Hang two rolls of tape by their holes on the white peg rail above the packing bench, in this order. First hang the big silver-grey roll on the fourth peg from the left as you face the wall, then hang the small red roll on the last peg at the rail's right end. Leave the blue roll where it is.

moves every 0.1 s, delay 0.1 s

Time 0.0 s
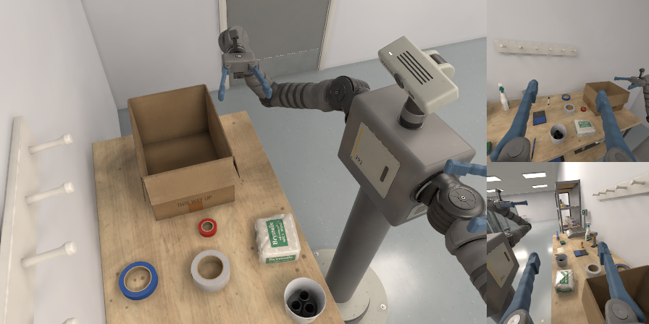C550 R500682465515507401401494485124e525751549 L597647354400507506506507600124e645701293

hold
L493504501
L483511501500500499494
L468521502500500496500
L455530503500501492486
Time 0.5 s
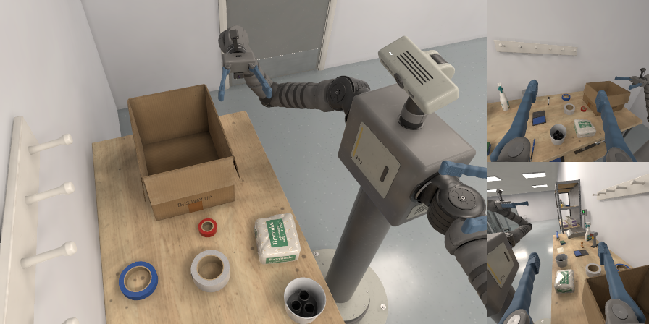C550 R500682465515507401401494485124e525751549 L592650354401508506506507600118e641702292

L446536504499501486500e479508498
L441540504499502481492e486501499
L440544504498501477500e489494499
L440546504498501475492e485488500
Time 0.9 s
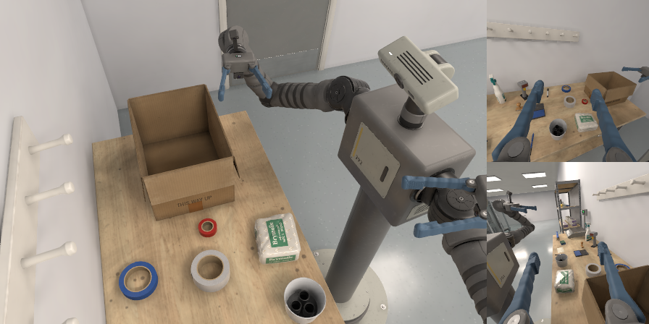C550 R500682465515507401401494485124e525751549 L571664355405530507510507599097e636704292

L441547504498502475500e473485500
L441546504499502475492
L441546504499502475500
L441547504498501474492
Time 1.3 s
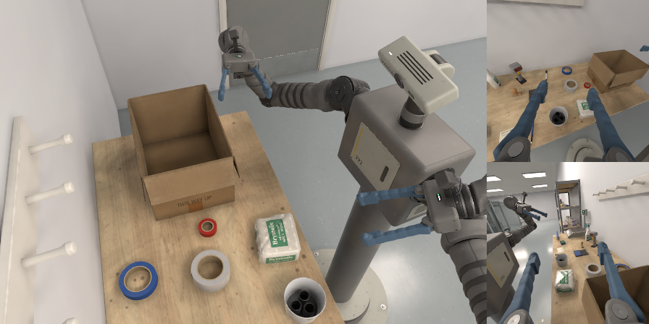C550 R500682465515507401401494485124e525751549 L555677357415553509513505599086e625699292

L442547504498501474500
L443548504498501474494
L443548503498501475500
L443548503498502475500
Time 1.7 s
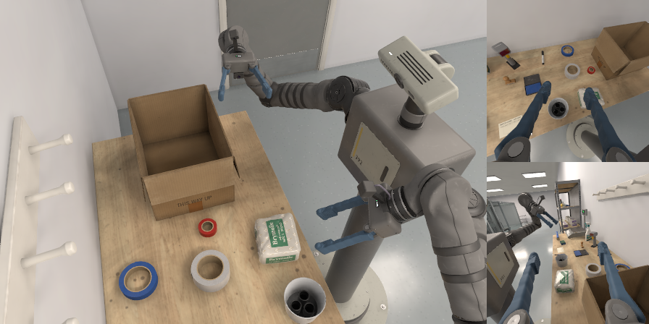C550 R500682465515507401401494485124e525751549 L536692358434575509516503599072e608696295

L444549503498501477500
L444549503498501481500
L444550503499500486500
L444550502499500492497e462521516
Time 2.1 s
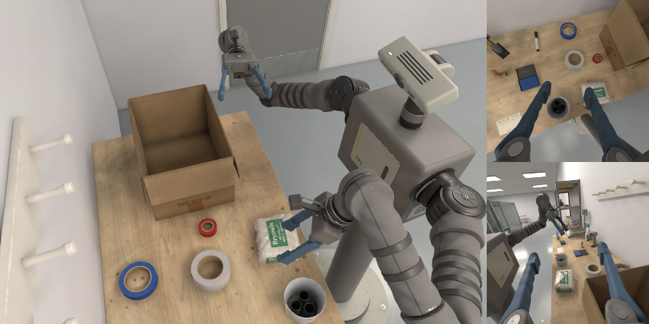C550 R500682465515507401401494485124e525751549 L518708359454588508518500598072e593696300

L444551502
L445552502
L446554502
L448555502500500501500
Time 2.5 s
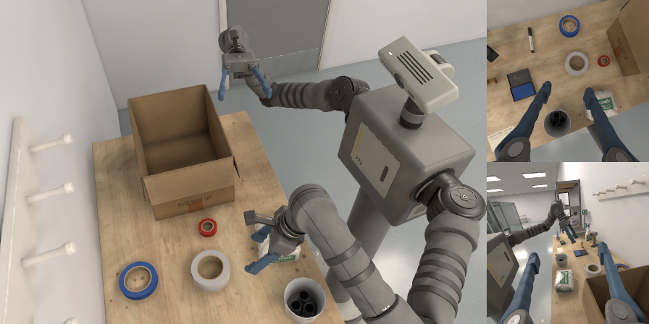C550 R500682465515507401401494485124e525751549 L500724360458590508518500598069e582705305

L450558501
L452559501
L456561500
L461561499e486538516
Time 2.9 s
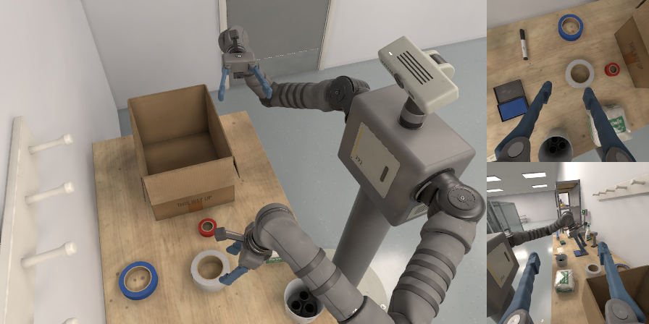C550 R500682465515507401401494485124e525751549 L485743361458590508519500598069e575715311

L470556499
L479546498
L487531499
hold
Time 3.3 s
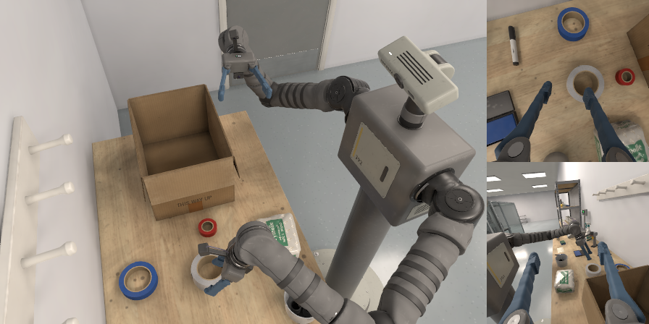C550 R500682465515507401401494485124e525751549 L476760361457590508519500598069e573725315

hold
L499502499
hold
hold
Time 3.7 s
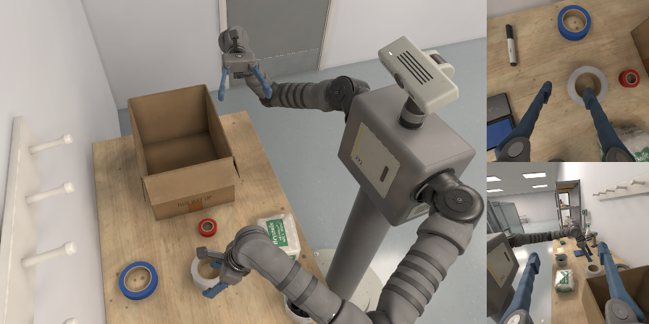C550 R500682465515507401401494485124e525751549 L476761361457590508518500598069e573726315

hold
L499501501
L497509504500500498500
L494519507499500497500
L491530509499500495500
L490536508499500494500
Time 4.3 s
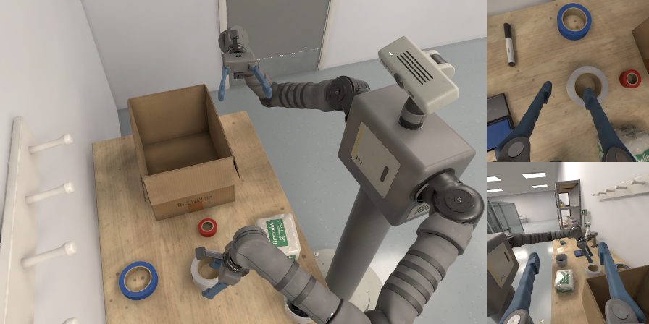C550 R500682465515507401401494485124e525751549 L474766362460591507518500598069e571727317

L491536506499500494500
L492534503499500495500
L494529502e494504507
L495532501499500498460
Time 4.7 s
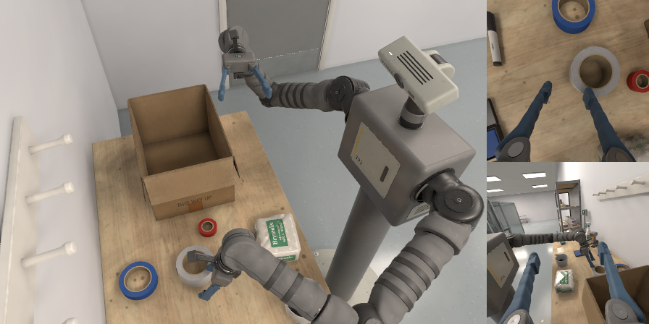C550 R500682465515507401401494484124e525751549 L472772364464593508519499598069e567728321

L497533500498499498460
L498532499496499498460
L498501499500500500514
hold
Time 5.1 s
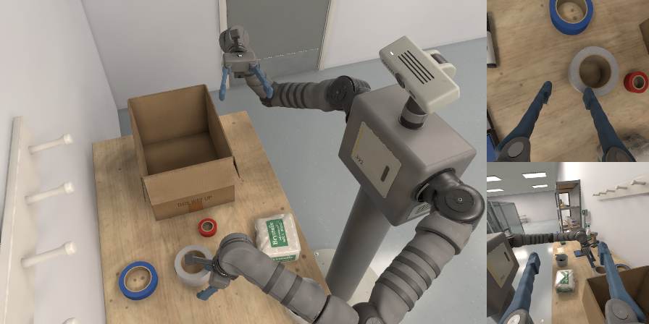C550 R501682465515507401401494485124e525751549 L471773365464592514520493598062e568729321

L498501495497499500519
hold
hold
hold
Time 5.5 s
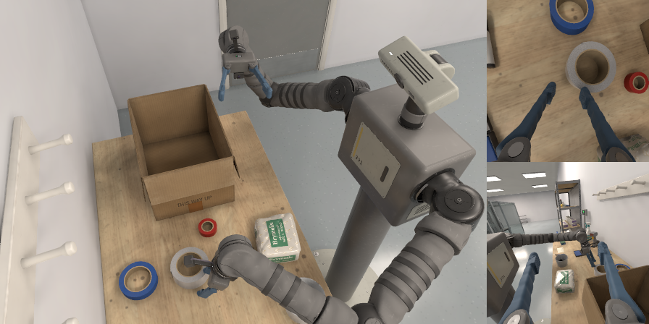C550 R500682465515507401401494484124e525751549 L470773364464592513520494598080e568728320

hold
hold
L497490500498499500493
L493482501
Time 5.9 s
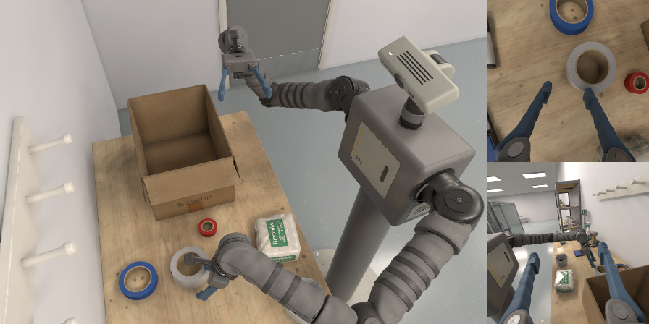C550 R500682465515507401401494484124e525751549 L470773364464593512519495598064e567727321

L482479503496498501508
L472483505495497501500
L469490505495497501500
L472495505
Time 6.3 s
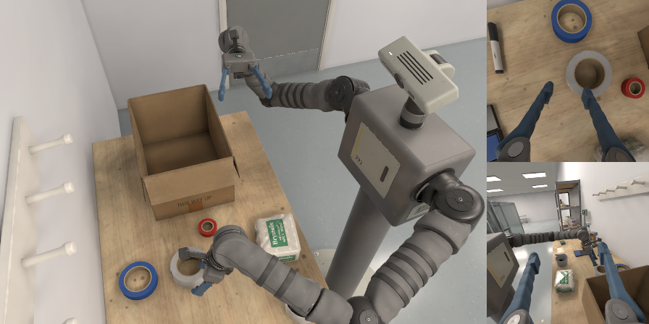C550 R500682465515507401401494485124e525751549 L464767365463593507517500599070e561722326

L482499503
hold
hold
hold
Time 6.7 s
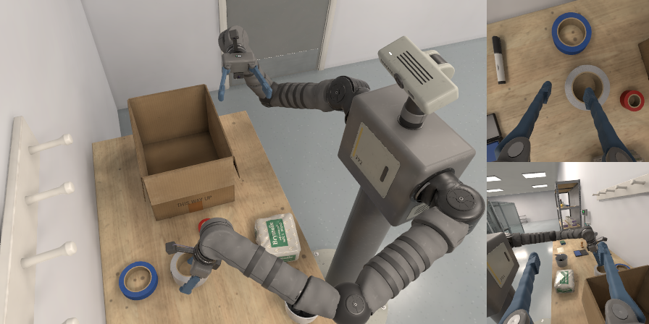C550 R500682465515507401401494485124e525751549 L459766366463593505516502599070e558721330

hold
hold
L498509501
L496518501
L494528502
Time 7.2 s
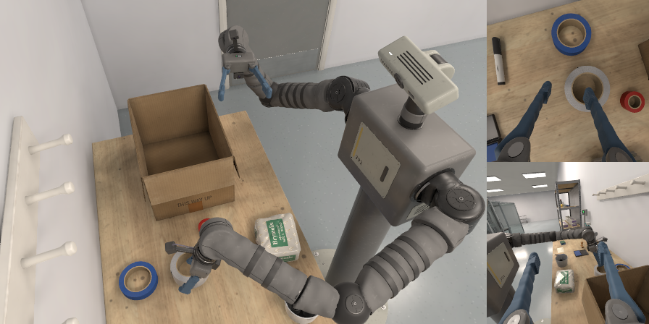C550 R500682465515507401401494485124e525751549 L458769367463593505516502599070e558722330

L492531501
L493529501
L494524501
L496516501
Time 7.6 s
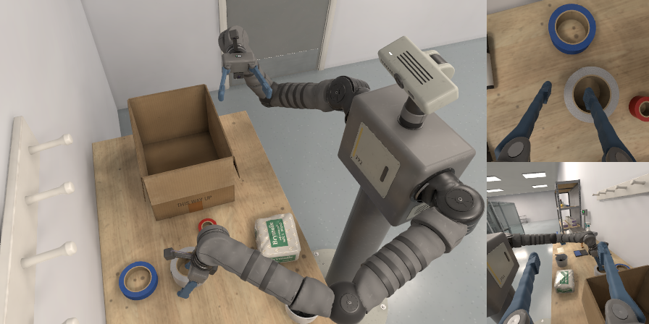C550 R500682465515507401401494485124e525751549 L456779367463593505516502599070e557726333

L498508500
hold
L500500500500500500460
L500500500500500500460
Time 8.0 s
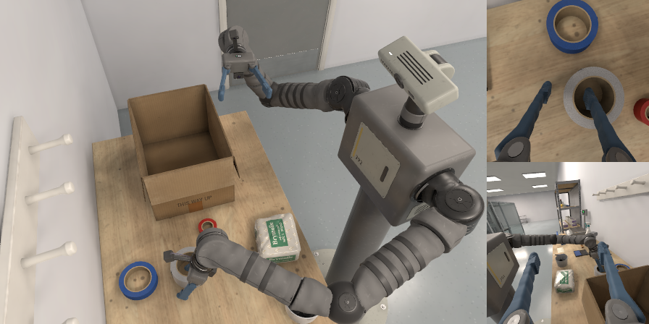C550 R500682465515507401401494485124e525751549 L455780367463593504516502599069e557727333

L500500500500500500460
L500500500500500500460
L500500500500500500464
hold
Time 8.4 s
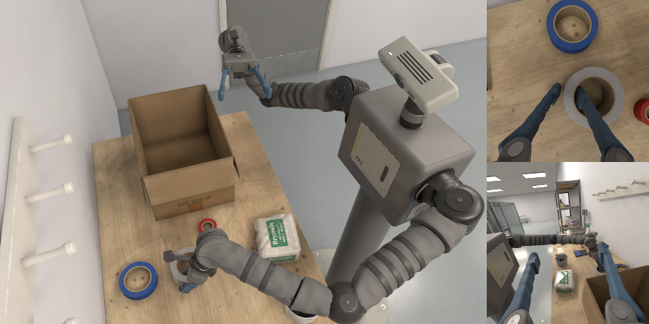C550 R500682465515507401401494485124e525751549 L455780367463593504516502599024e557727333

hold
hold
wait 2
L500488497
L500474494
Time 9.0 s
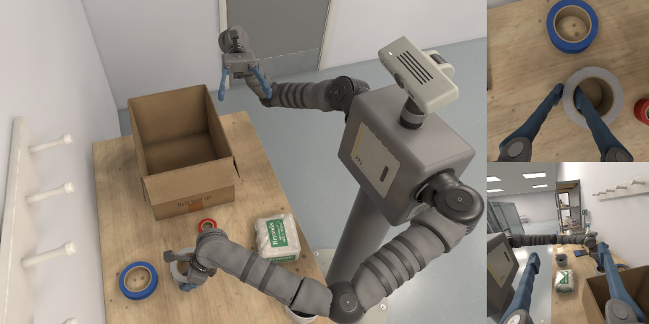C550 R500682465515507401401494485124e525751549 L455780367463593504516502599020e557727333

L500454490
L501439486500500501500
L501431483498500504500
L501427481497501508500
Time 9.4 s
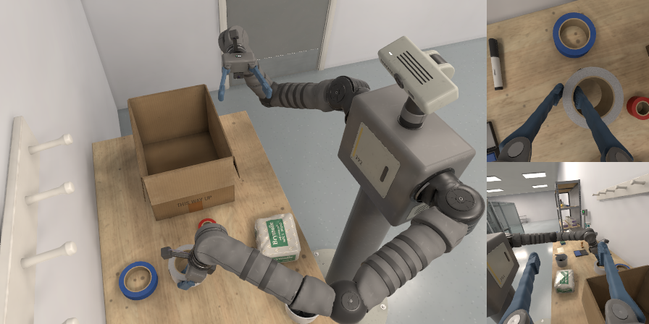C550 R500682465515507401401494485124e525751549 L455766364462592504516502599020e557717330

L500427479495502513500
L500427477493503517500
L500427477492503520500e522483474
L500428477491503522500
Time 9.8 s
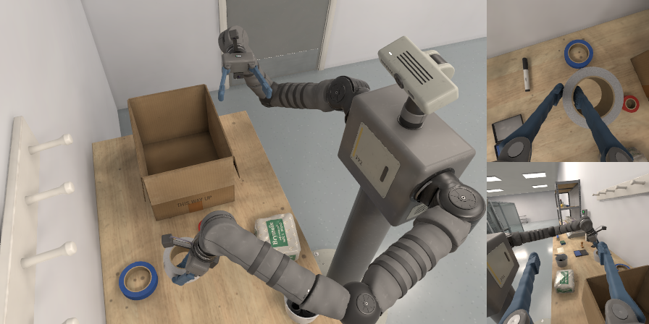C550 R500682465515507401401494485124e525751549 L455742357449586499517511598020e562708322

L500429477491504523500
L500430477491504523500
L500430477491504524500
L499429477490504524500
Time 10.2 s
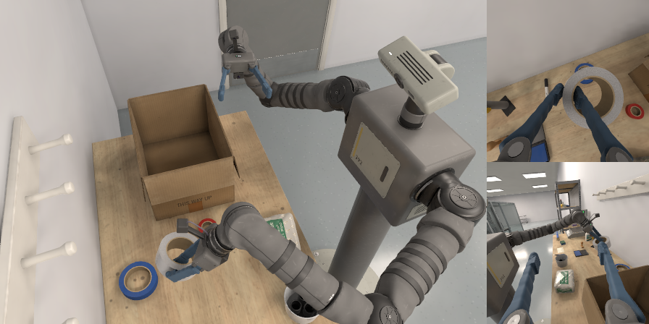C550 R500682465515507401401494485124e525751549 L455720349429570494516525595020e570705315

L499429477490504524500
L499429477490504524500
L499430476491504524500
L499430476491504524500
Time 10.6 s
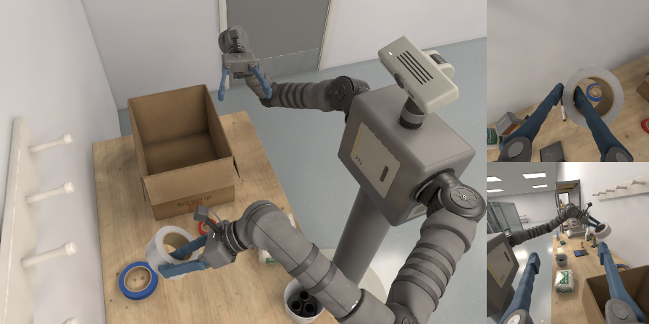C550 R500682465515507401401494485124e525751549 L455697342413548491512540591020e576704309

L498429476491504525500
L497429476490503525500
L496430476490503525500
L495430475490503524500
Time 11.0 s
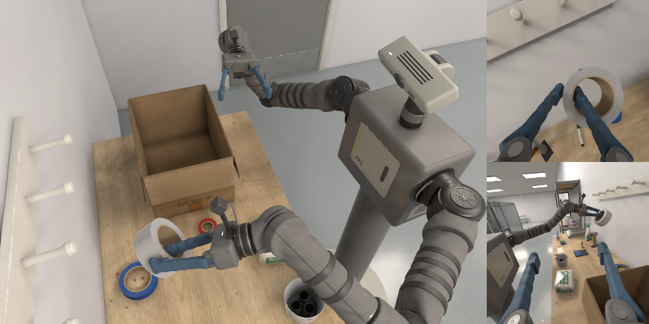C550 R500682465515507401401494485124e525751549 L454674334403522491503551586020e580704307

L493429475491504523500
L491428475491503522500
L487430475493503518500
L484435476495502514500
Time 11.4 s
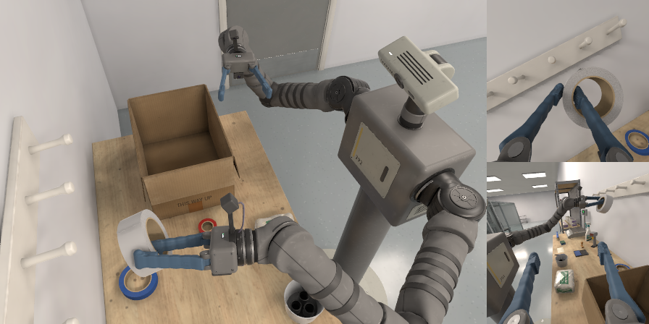C550 R500682465515507401401494485124e525751549 L450649325400494494492560580020e578703308

L482447481497501509500
L482462486
L487478493
hold
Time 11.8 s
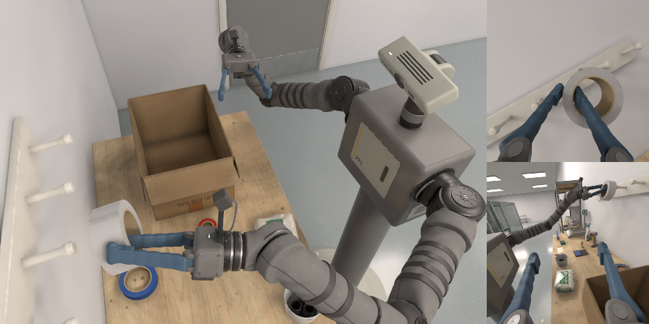C550 R500682465515507401401494485124e525751549 L445635320401487496488561578020e573696312

L498496499500500501500
hold
hold
hold
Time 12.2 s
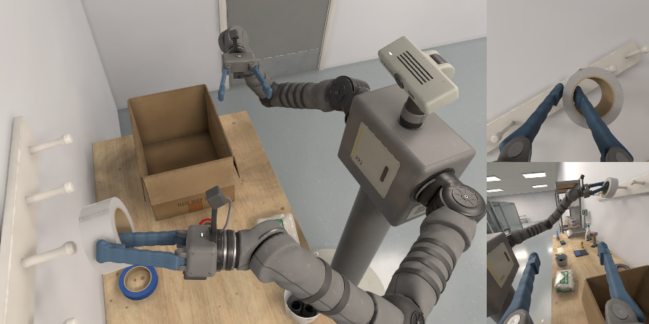C550 R500682465515507401401494485124e525751549 L444634319401486496488561578020e573696313

L491501497
L481501494
L472502492
L469502491
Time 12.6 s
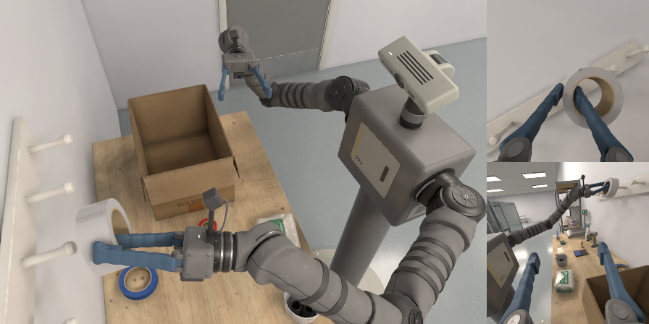C550 R500682465515507401401494485124e525751549 L439634318401486496488562578020e570694316

L468503490
L468503489
L468505489
L470507490
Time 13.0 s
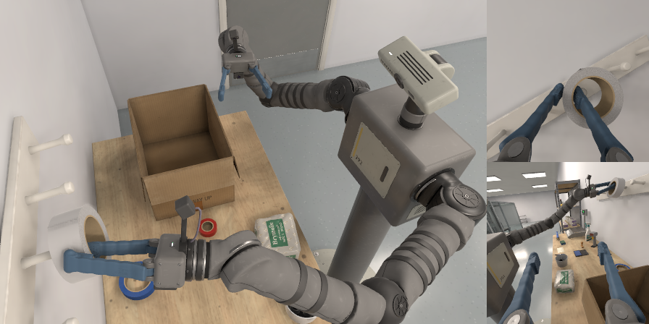C550 R500682465515507401401494485124e525751549 L429635315401486496488562578020e563690323

L476512493
L482516496
L488516500
L490515501500499499500
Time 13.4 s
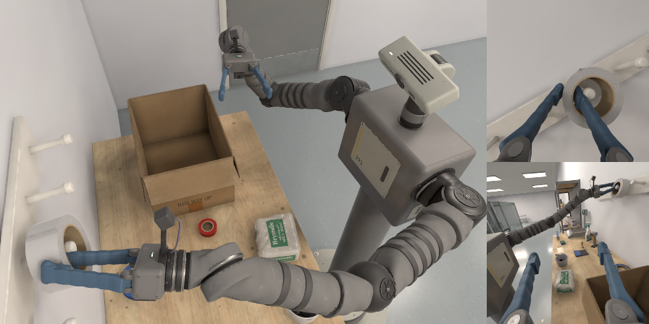C550 R500682465515507401401494484124e525751549 L425636312401485496488561578020e560689328

hold
hold
L499499504
hold
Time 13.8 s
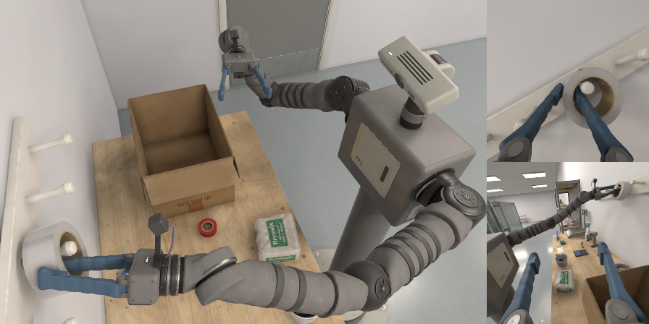C550 R500682465515507401401494485124e525751549 L423640312401486495487561578020e559690328

hold
hold
L499500504500501500519
hold
hold
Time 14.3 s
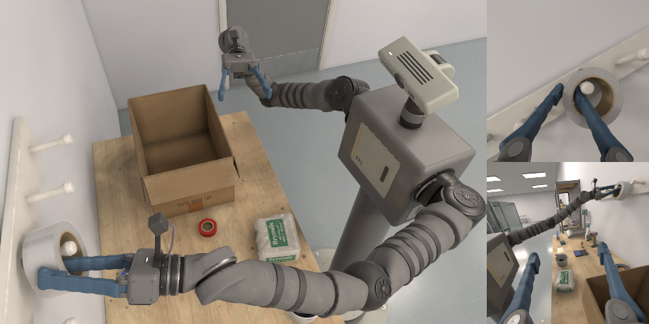C550 R500682465515507401401494485124e525751549 L423640312401486495488561578020e559690328

hold
hold
L497503509
L503503511
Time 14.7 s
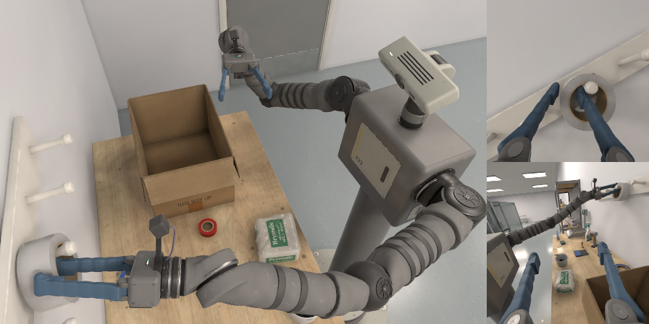C550 R500682464515507401401494484124e525751549 L424639310401485495487561578037e559690328

L514502513
L529502516500501499500
L545501516500501499500
L558500511501501497506
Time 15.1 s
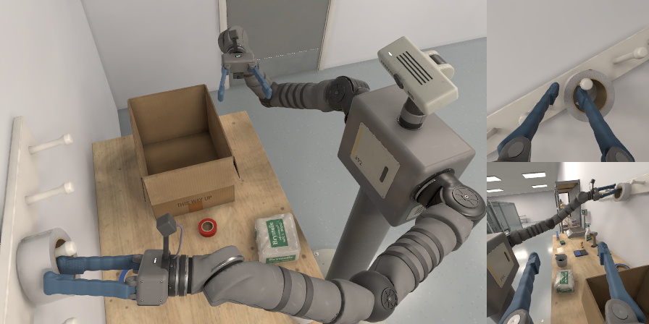C550 R500683465515507401401495485124e525751549 L429641312401487493487561578038e564694321

L568503505502503496500
L571511492503502492528
R499500499 L564522482503501490500
L562525478503501490534
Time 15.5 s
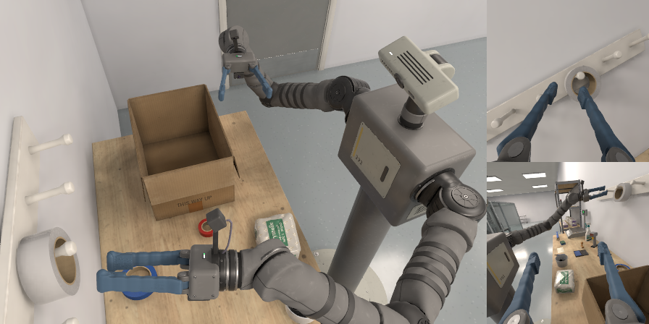C550 R500682464515507401401494485124e525751549 L450643311400493494491560580067e580699307

L560525474503501490500
L550525474502501492500
L538521478501501494500
R500500500 L526515485
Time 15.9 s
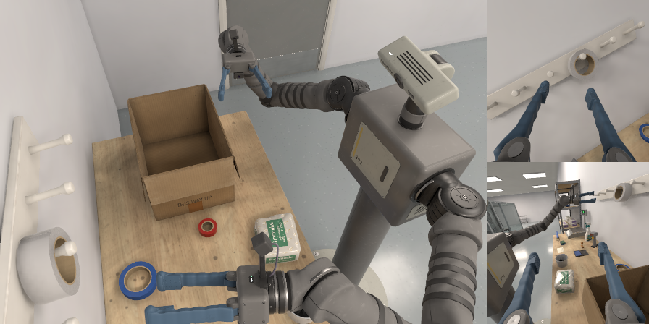C550 R500682465515507401401494485124e525751549 L467650304400501495496559581080e597702298

L514508491
L506504496501500499500
hold
hold
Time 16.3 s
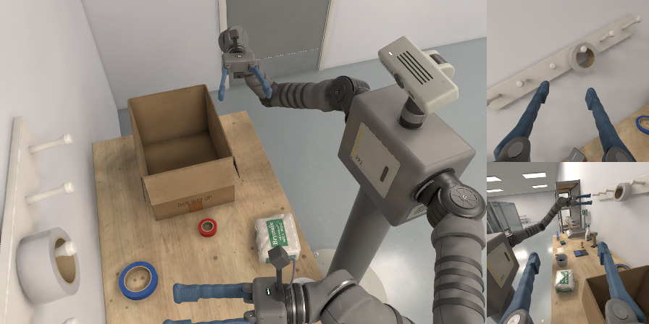C550 R500682465515507401401494485124e525751549 L471652302400503495497558581080e600703297

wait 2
R500500499
R500500496501500499500
R500500492501499498500
R500500487502499497500
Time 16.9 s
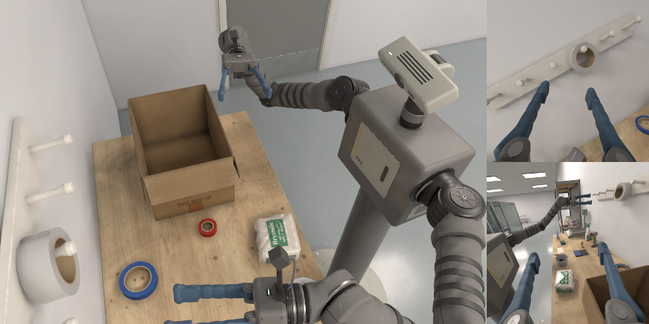C550 R500682463516508402401496484124e525750549 L471652301400503495497558581080e600703297

R500501482503499496500e490496492
R500501477504499495500
R501501472505498494500
R502501467506498493500
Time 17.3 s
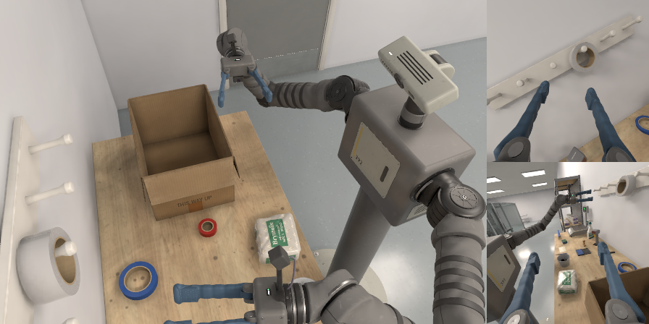C550 R500683457517511402402501483124e521748547 L471652301400503495497558581080e600703297

R504501462507498492500
R505502458508499491500
R507503455509500491500
R509505452510500491500
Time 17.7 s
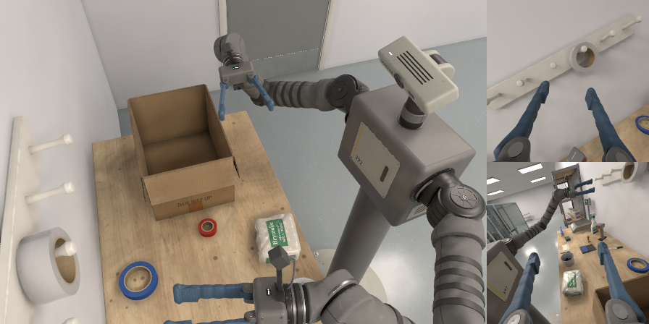C550 R502683442521519404403514481124e514743542 L471652301400503495497558581080e600703297

R511506450511500491500e476477479
R513508448512501492500e476473479
R514510447513502492500e477468481
R516514448514504492500e479465482
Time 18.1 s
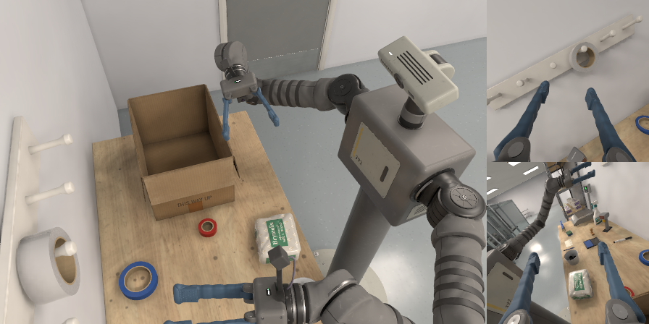C550 R506686425523530407404525485124e506734535 L471652301400503495497558581080e600702297

R516517449515505493500e480462482
R516520452516506494500e482459483
R515523455516508495500e484456484
R513526458516509496500e487453485
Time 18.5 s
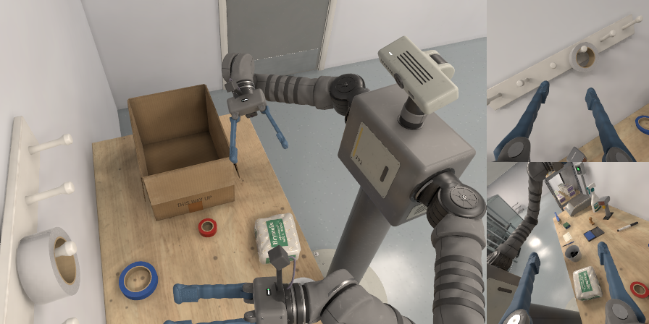C550 R511692409520544413406534496124e500721529 L471652301400503495497558581080e600702297

R510529463516511497500e490452487
R506531468515512497500e493450488
R502533474515514498500e496450490
R497534479514515499500e499449492
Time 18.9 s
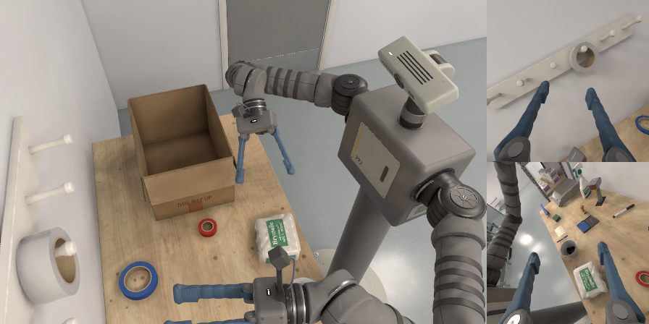C550 R513701400512557419408536512124e497706525 L471652301400503495497558581080e600703297

R493535485513516500500e501449493
R488534491512517501500e504450495
R483532497511518502500e507451497
R479530502510518502500e509453498
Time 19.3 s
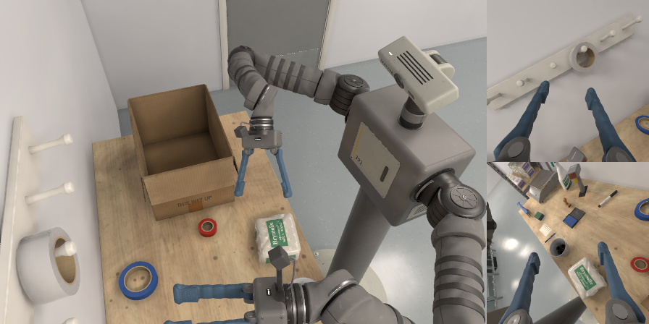C550 R509712396498568426412533533124e498690523 L471652301400503495497558581080e600703297

R476527506509518502500e511455499
R473525510508518502500e513457501
R472521514507518503500e514460502
R471518516506517503500e515463503
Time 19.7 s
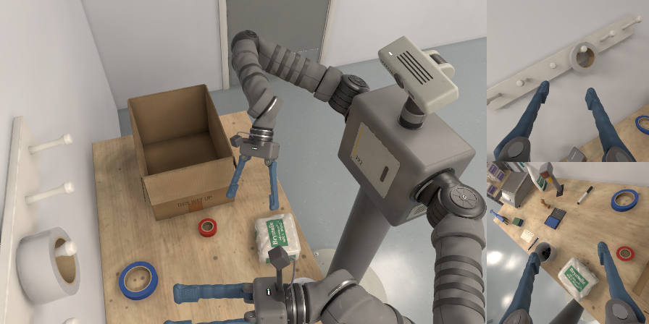C550 R501721398482574435420527553124e501676523 L471652301400503495497558581080e601703297

R471514518504516503500e515466503
R472512519503515503500e515470504
R474509519503514503500e515473504
R476507519502512502500e513477503
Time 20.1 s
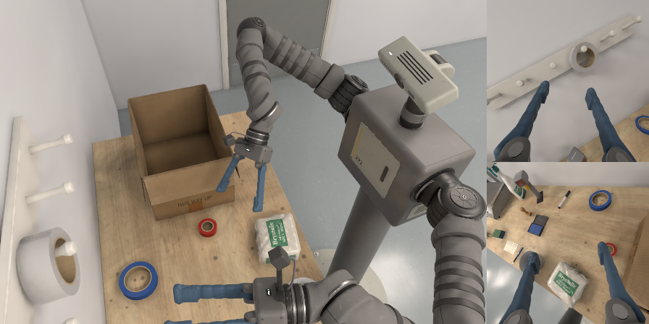C550 R492725404470576442429523567124e506667525 L471652301400503495497558581080e601703297

R479505517502511502500e512480503
R482504515501509502500e511484503
R486502512501507502500e509487502
R490502509501505501500e506490501
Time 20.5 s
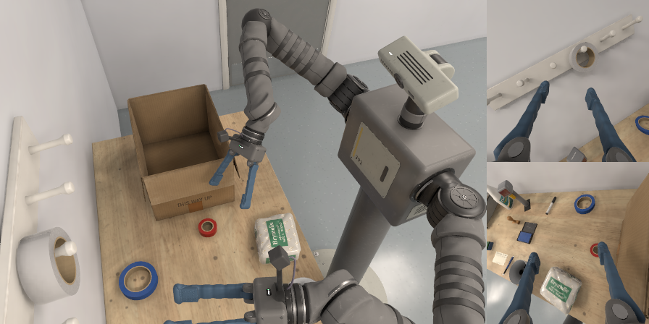C550 R486726409462576447436521574124e510661526 L471652301400503495497558581080e601703297

R494501506
hold
R499500501500501500500
hold
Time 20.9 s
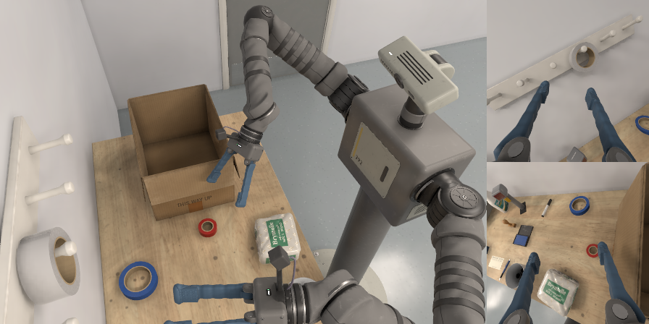C550 R485727411460576448438520576124e511660526 L471652301400503495497558581080e601703297

hold
hold
R498506497503503498500
R496514494505507496485
R493524491509511494500
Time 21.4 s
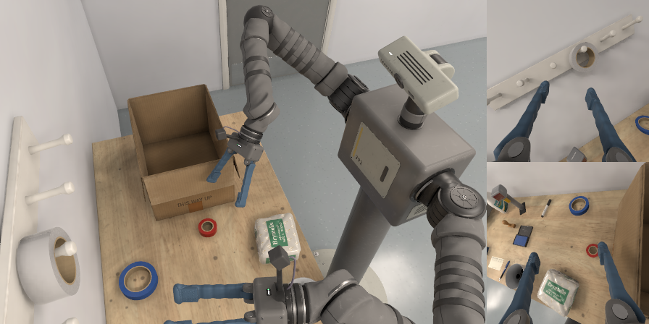C550 R484727410460577450440520577124e510659523 L471652302400503495497558581080e600703297

R490531490511515492470
R489536491513517490500
R488539493514518490462
R487542497514519490500e492502445
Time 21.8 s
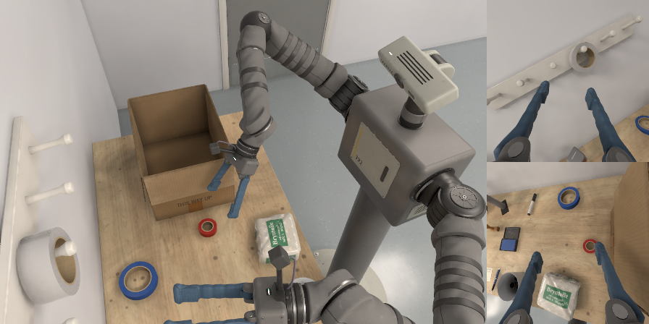C550 R481737407461586466455515588087e506658507 L471652301400503495497558581080e600703297

R486545502514519490500e492507449
R484551510513517491500
R483553517511515492500
R485548520508510494500
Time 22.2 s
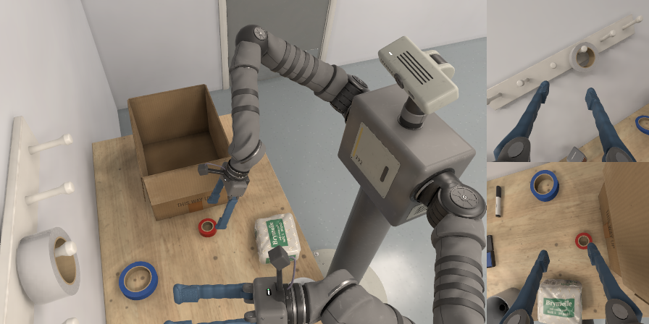C550 R476752408467593487475504597084e503662493 L471652301400503495497558581080e600703297

R488536519
R493522513502502499500
hold
hold
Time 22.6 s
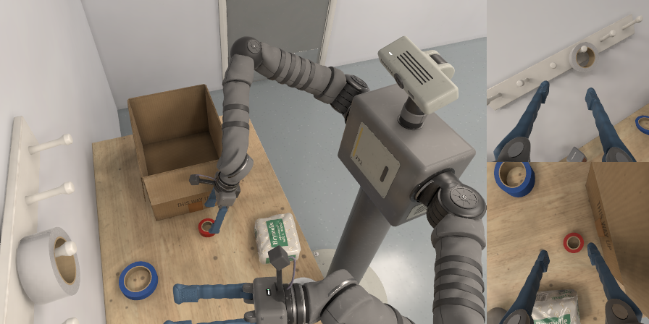C550 R473764414470595494482500598084e501666493 L471652301400503495497558581080e600703297

hold
hold
R497509501
R494519503
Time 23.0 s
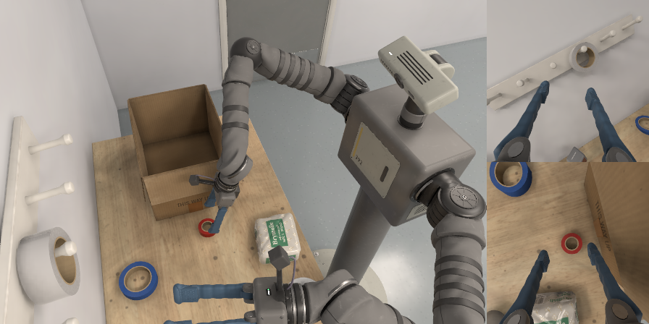C550 R472765414470595494482500598084e500667493 L471652301400503495497558581080e600703297

R492529504
R491534504
R492534503
R492531502
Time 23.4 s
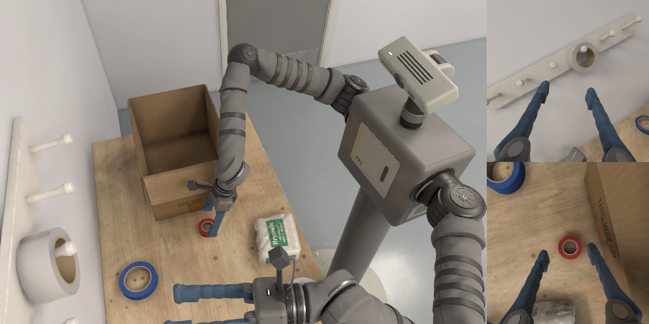C550 R470775415470595495482500598084e498673492 L471652301400503495497558581080e601703297

R494526501
R495521501
R497514500
hold
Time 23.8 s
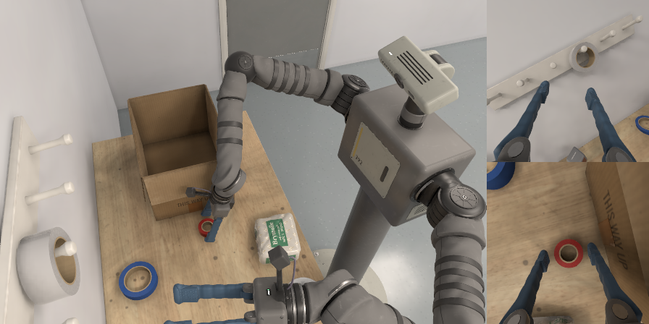C550 R468782416470595494482500598084e496678491 L471652301400503495497558581080e601703297

hold
R500501500500500500460
R500500500500500500460
R500500500500500500460
hold
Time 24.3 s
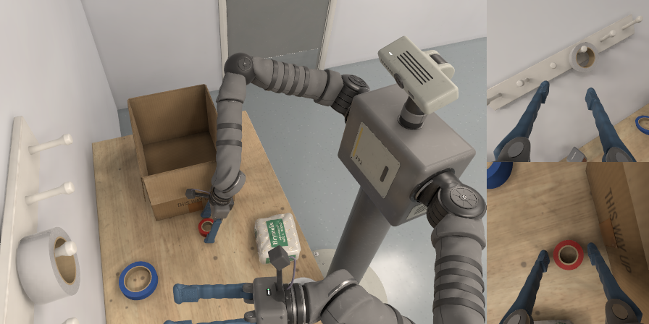C550 R468783416470595494482500598082e496678491 L471652301400503495497558581080e600703297

R500500500500500500460
R500500500500500500460
R500500500500500500490
R500500500500500500490
R500500500500500500490
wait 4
R500488498
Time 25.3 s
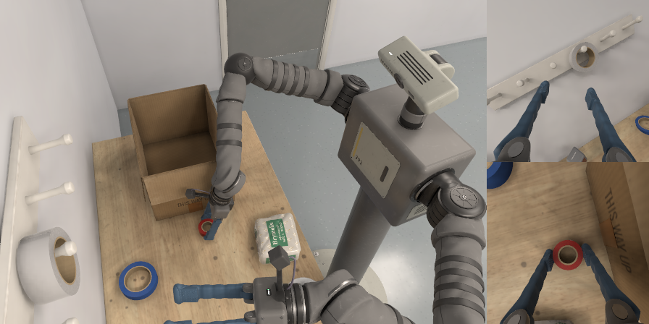C550 R468783416470595494482500598060e496678491 L471652301400503495497558581080e601703297

R500473495
R498454491
R496441489500501501500
R493432487499501503500
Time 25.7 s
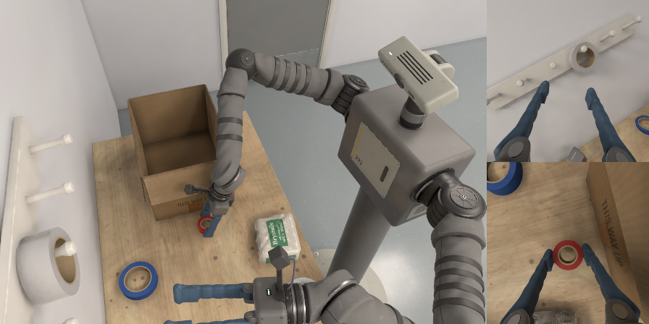C550 R467771414469595494482500598060e498672492 L471652301400503495497558581080e601703297

R491428485498501506500
R488426485496501511500
R486426485494502515500
R484428485492503519500
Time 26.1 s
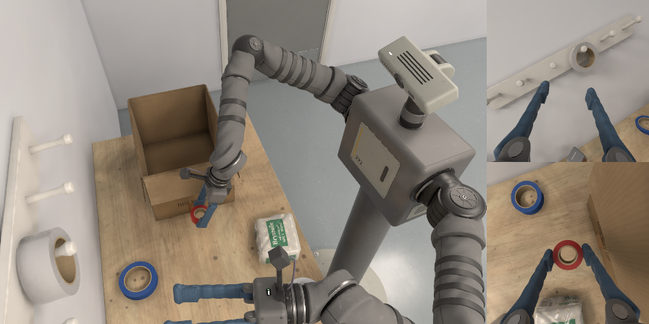C550 R464748409460591491483502599060e503661492 L471652301400503495497558581080e600703297

R482429485491503522500
R481429485491503524500
R480429485490503525500e522469500
R480429485490503525500e522471499
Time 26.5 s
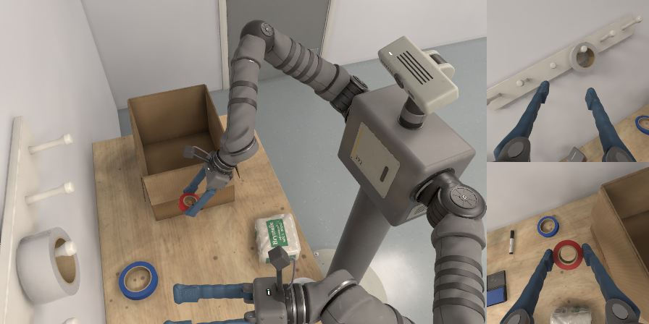C550 R458725404438577485485508599060e510651494 L471652301400503495497558581080e600703297

R479430485490503524500e521474497
R478430485490503524500
R477430485490503524500
R476430485490503525500
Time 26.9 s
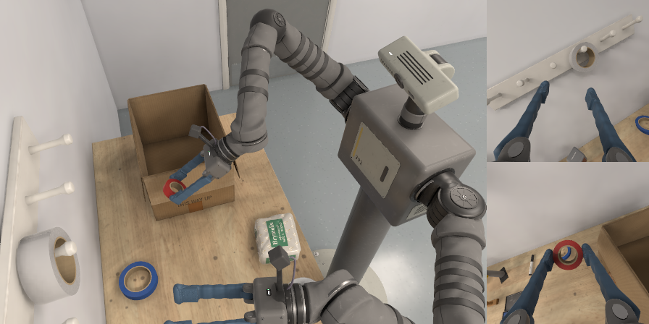C550 R450699399418553479485516598060e516643492 L471652301400503495497558581080e600703297

R476431485491503525500
R475431486490503525500e514488487
R475431486490503525500e512490484
R474431486490503525500e510493483
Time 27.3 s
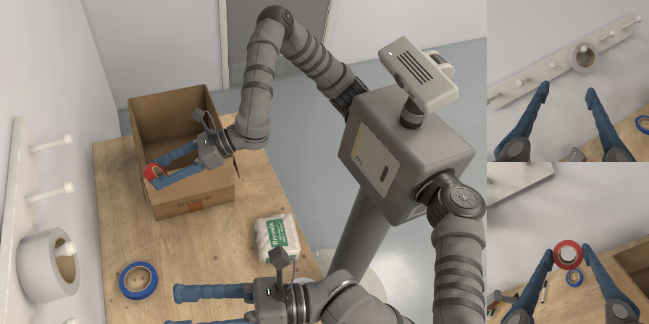C550 R441677394406527478484522596060e520639488 L471652301400503495497558581080e600703297

R473432485491503525500e507497480
R470432485491502524500e504500478
R469432484491502522500
R466435485493502518500
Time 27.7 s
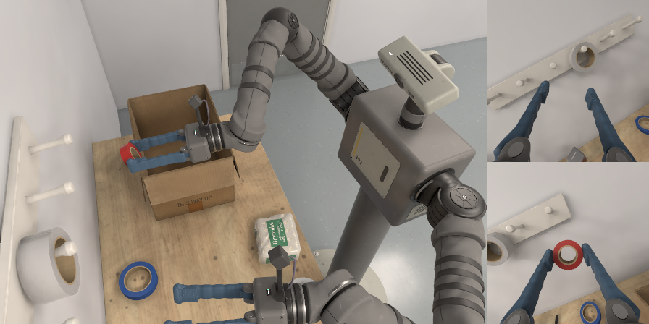C550 R433658390402503479481526595060e522639481 L471652301400503495497558581080e600703297

R466440485494501514500
R469452487497501510500
R474465491498500506500
R483480494
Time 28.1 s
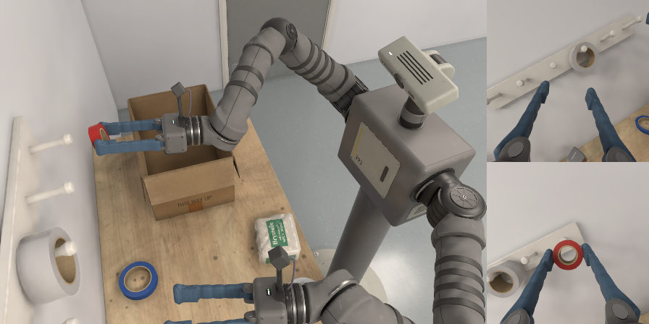C550 R423641386402490481479528594060e520642474 L471652301400503495497558581080e600703297

hold
hold
hold
hold
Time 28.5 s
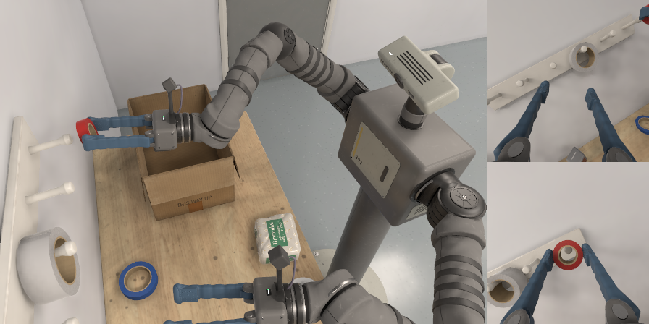C550 R421639385403489481478528593060e519644473 L471652301400503495497558581080e600703297

hold
R491501498
R483502495
R476503493
R474503492e492516483
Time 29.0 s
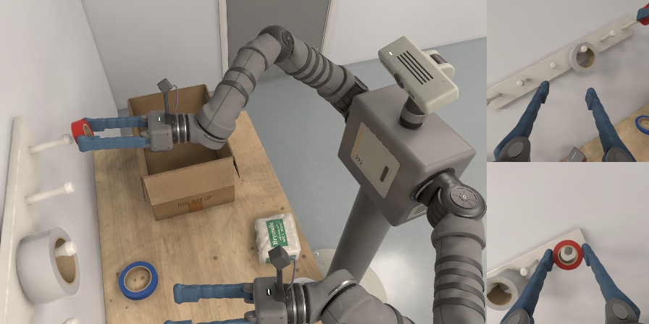C550 R415639383402489481479528593060e517646471 L471652301400503495497558581080e601703297

R474503492 L500500500
R474503492
R475505492
R477506493
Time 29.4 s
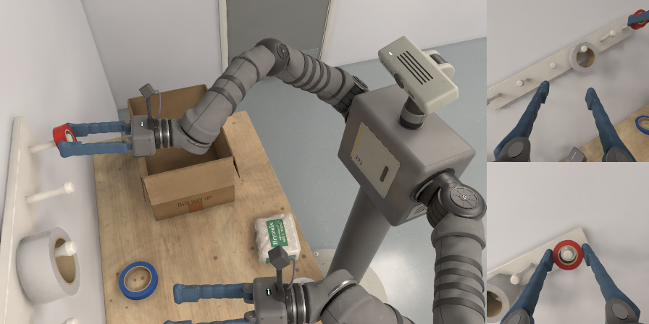C550 R407640381402489481479528593060e515652465 L470652301400503495497558581080e600703297

R481509494
R486511495
R491509497
hold
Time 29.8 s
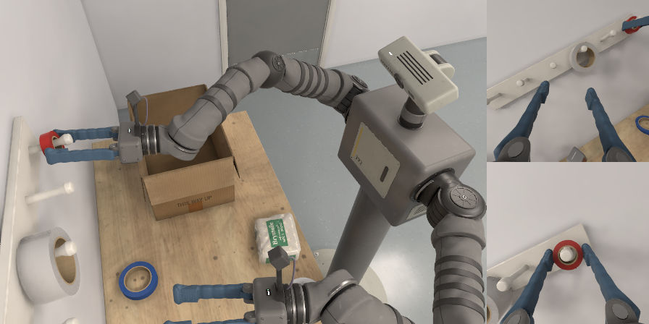C550 R403643380403489481478528593060e513657461 L470652301400503495497558581080e600703297

hold
hold
hold
R500502499500500499520
hold
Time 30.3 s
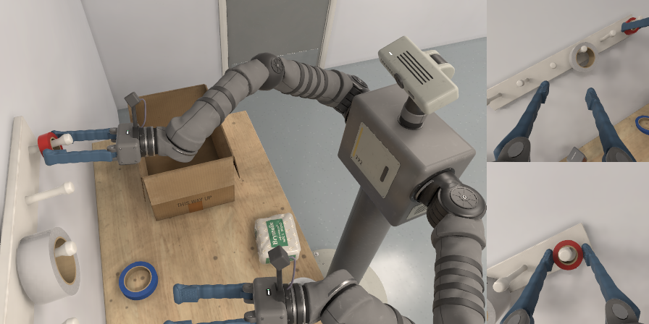C550 R402643380403489481478529593061e513658461 L471652301400503495497558581080e600703297

hold
hold
hold
hold
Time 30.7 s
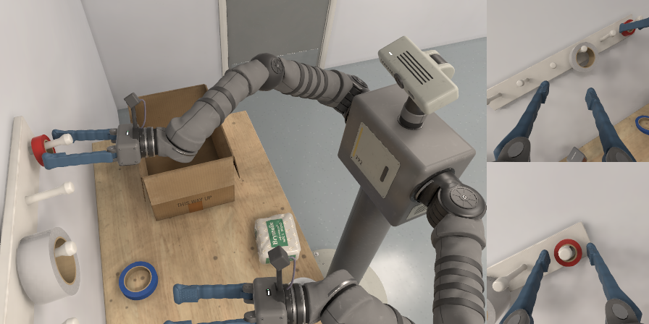C550 R402644379402489481478529593080e513658461 L471652301400503495497558581080e600703297

R506499502
R515498505
R528499510
R540501516501500498500e514465532
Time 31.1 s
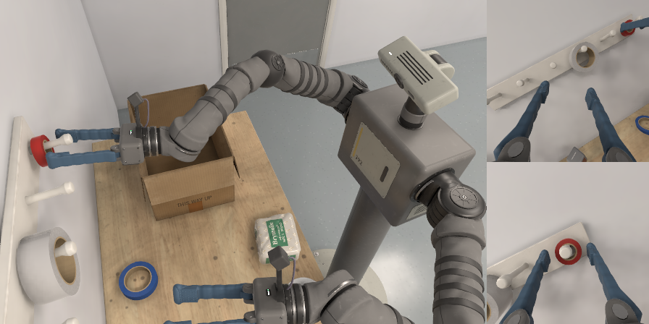C550 R406643380403489481478528593080e514655464 L470652301400503495497558581080e600703297

R549506521502500495500
R555512525503500492500
R555519527503500490500
R552524528503501489500
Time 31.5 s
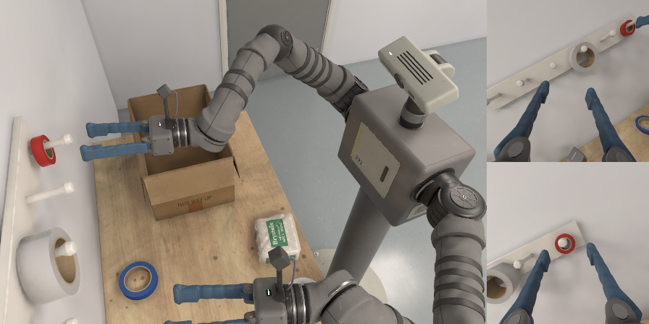C550 R423646387402495480479528594080e519642477 L471652301400503495498558581080e600703297

R544525525503501491500
R534522521502501493500e514484522
R522517514
R512510508
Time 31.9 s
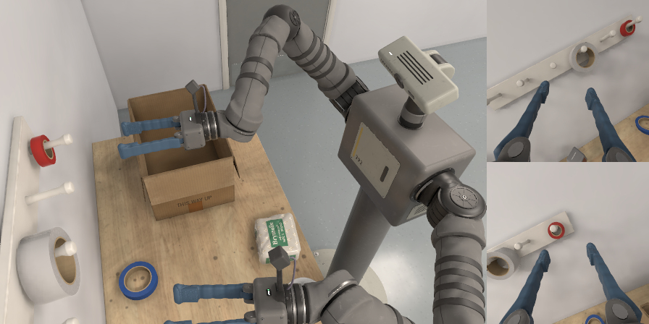C550 R435654395402504480482527595080e524637486 L471652301400503495498558581080e600703297

hold
hold
hold
hold
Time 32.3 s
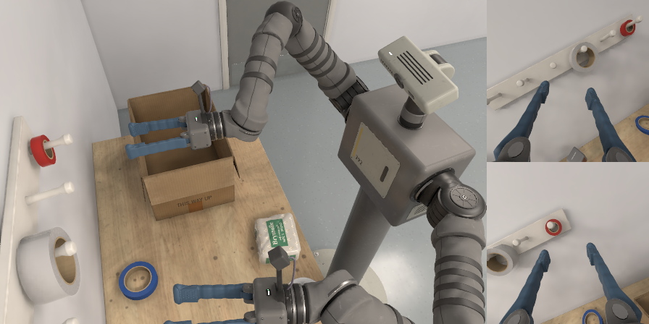C550 R436655395402505481482527595080e524636486 L471652301400503495497558581080e600703297

hold
hold
hold
hold
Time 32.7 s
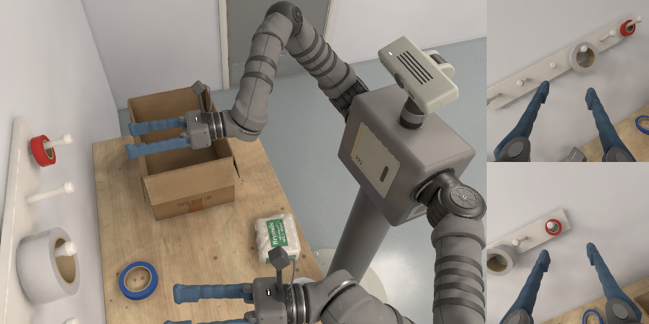C550 R436655395402505481483527595080e524636486 L471652301400503495497558581080e600703297

hold
hold
hold
hold
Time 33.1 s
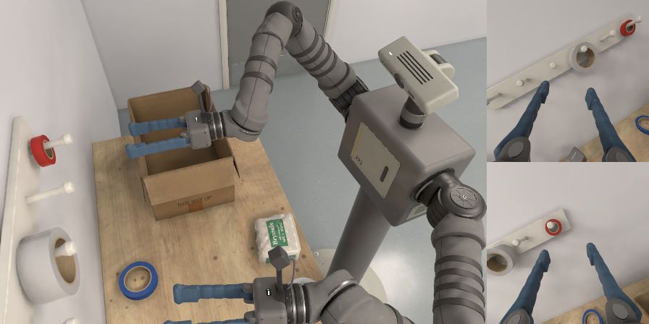C550 R436654395402505481483527595080e524636486 L471652301400503495497558581080e600703297

done
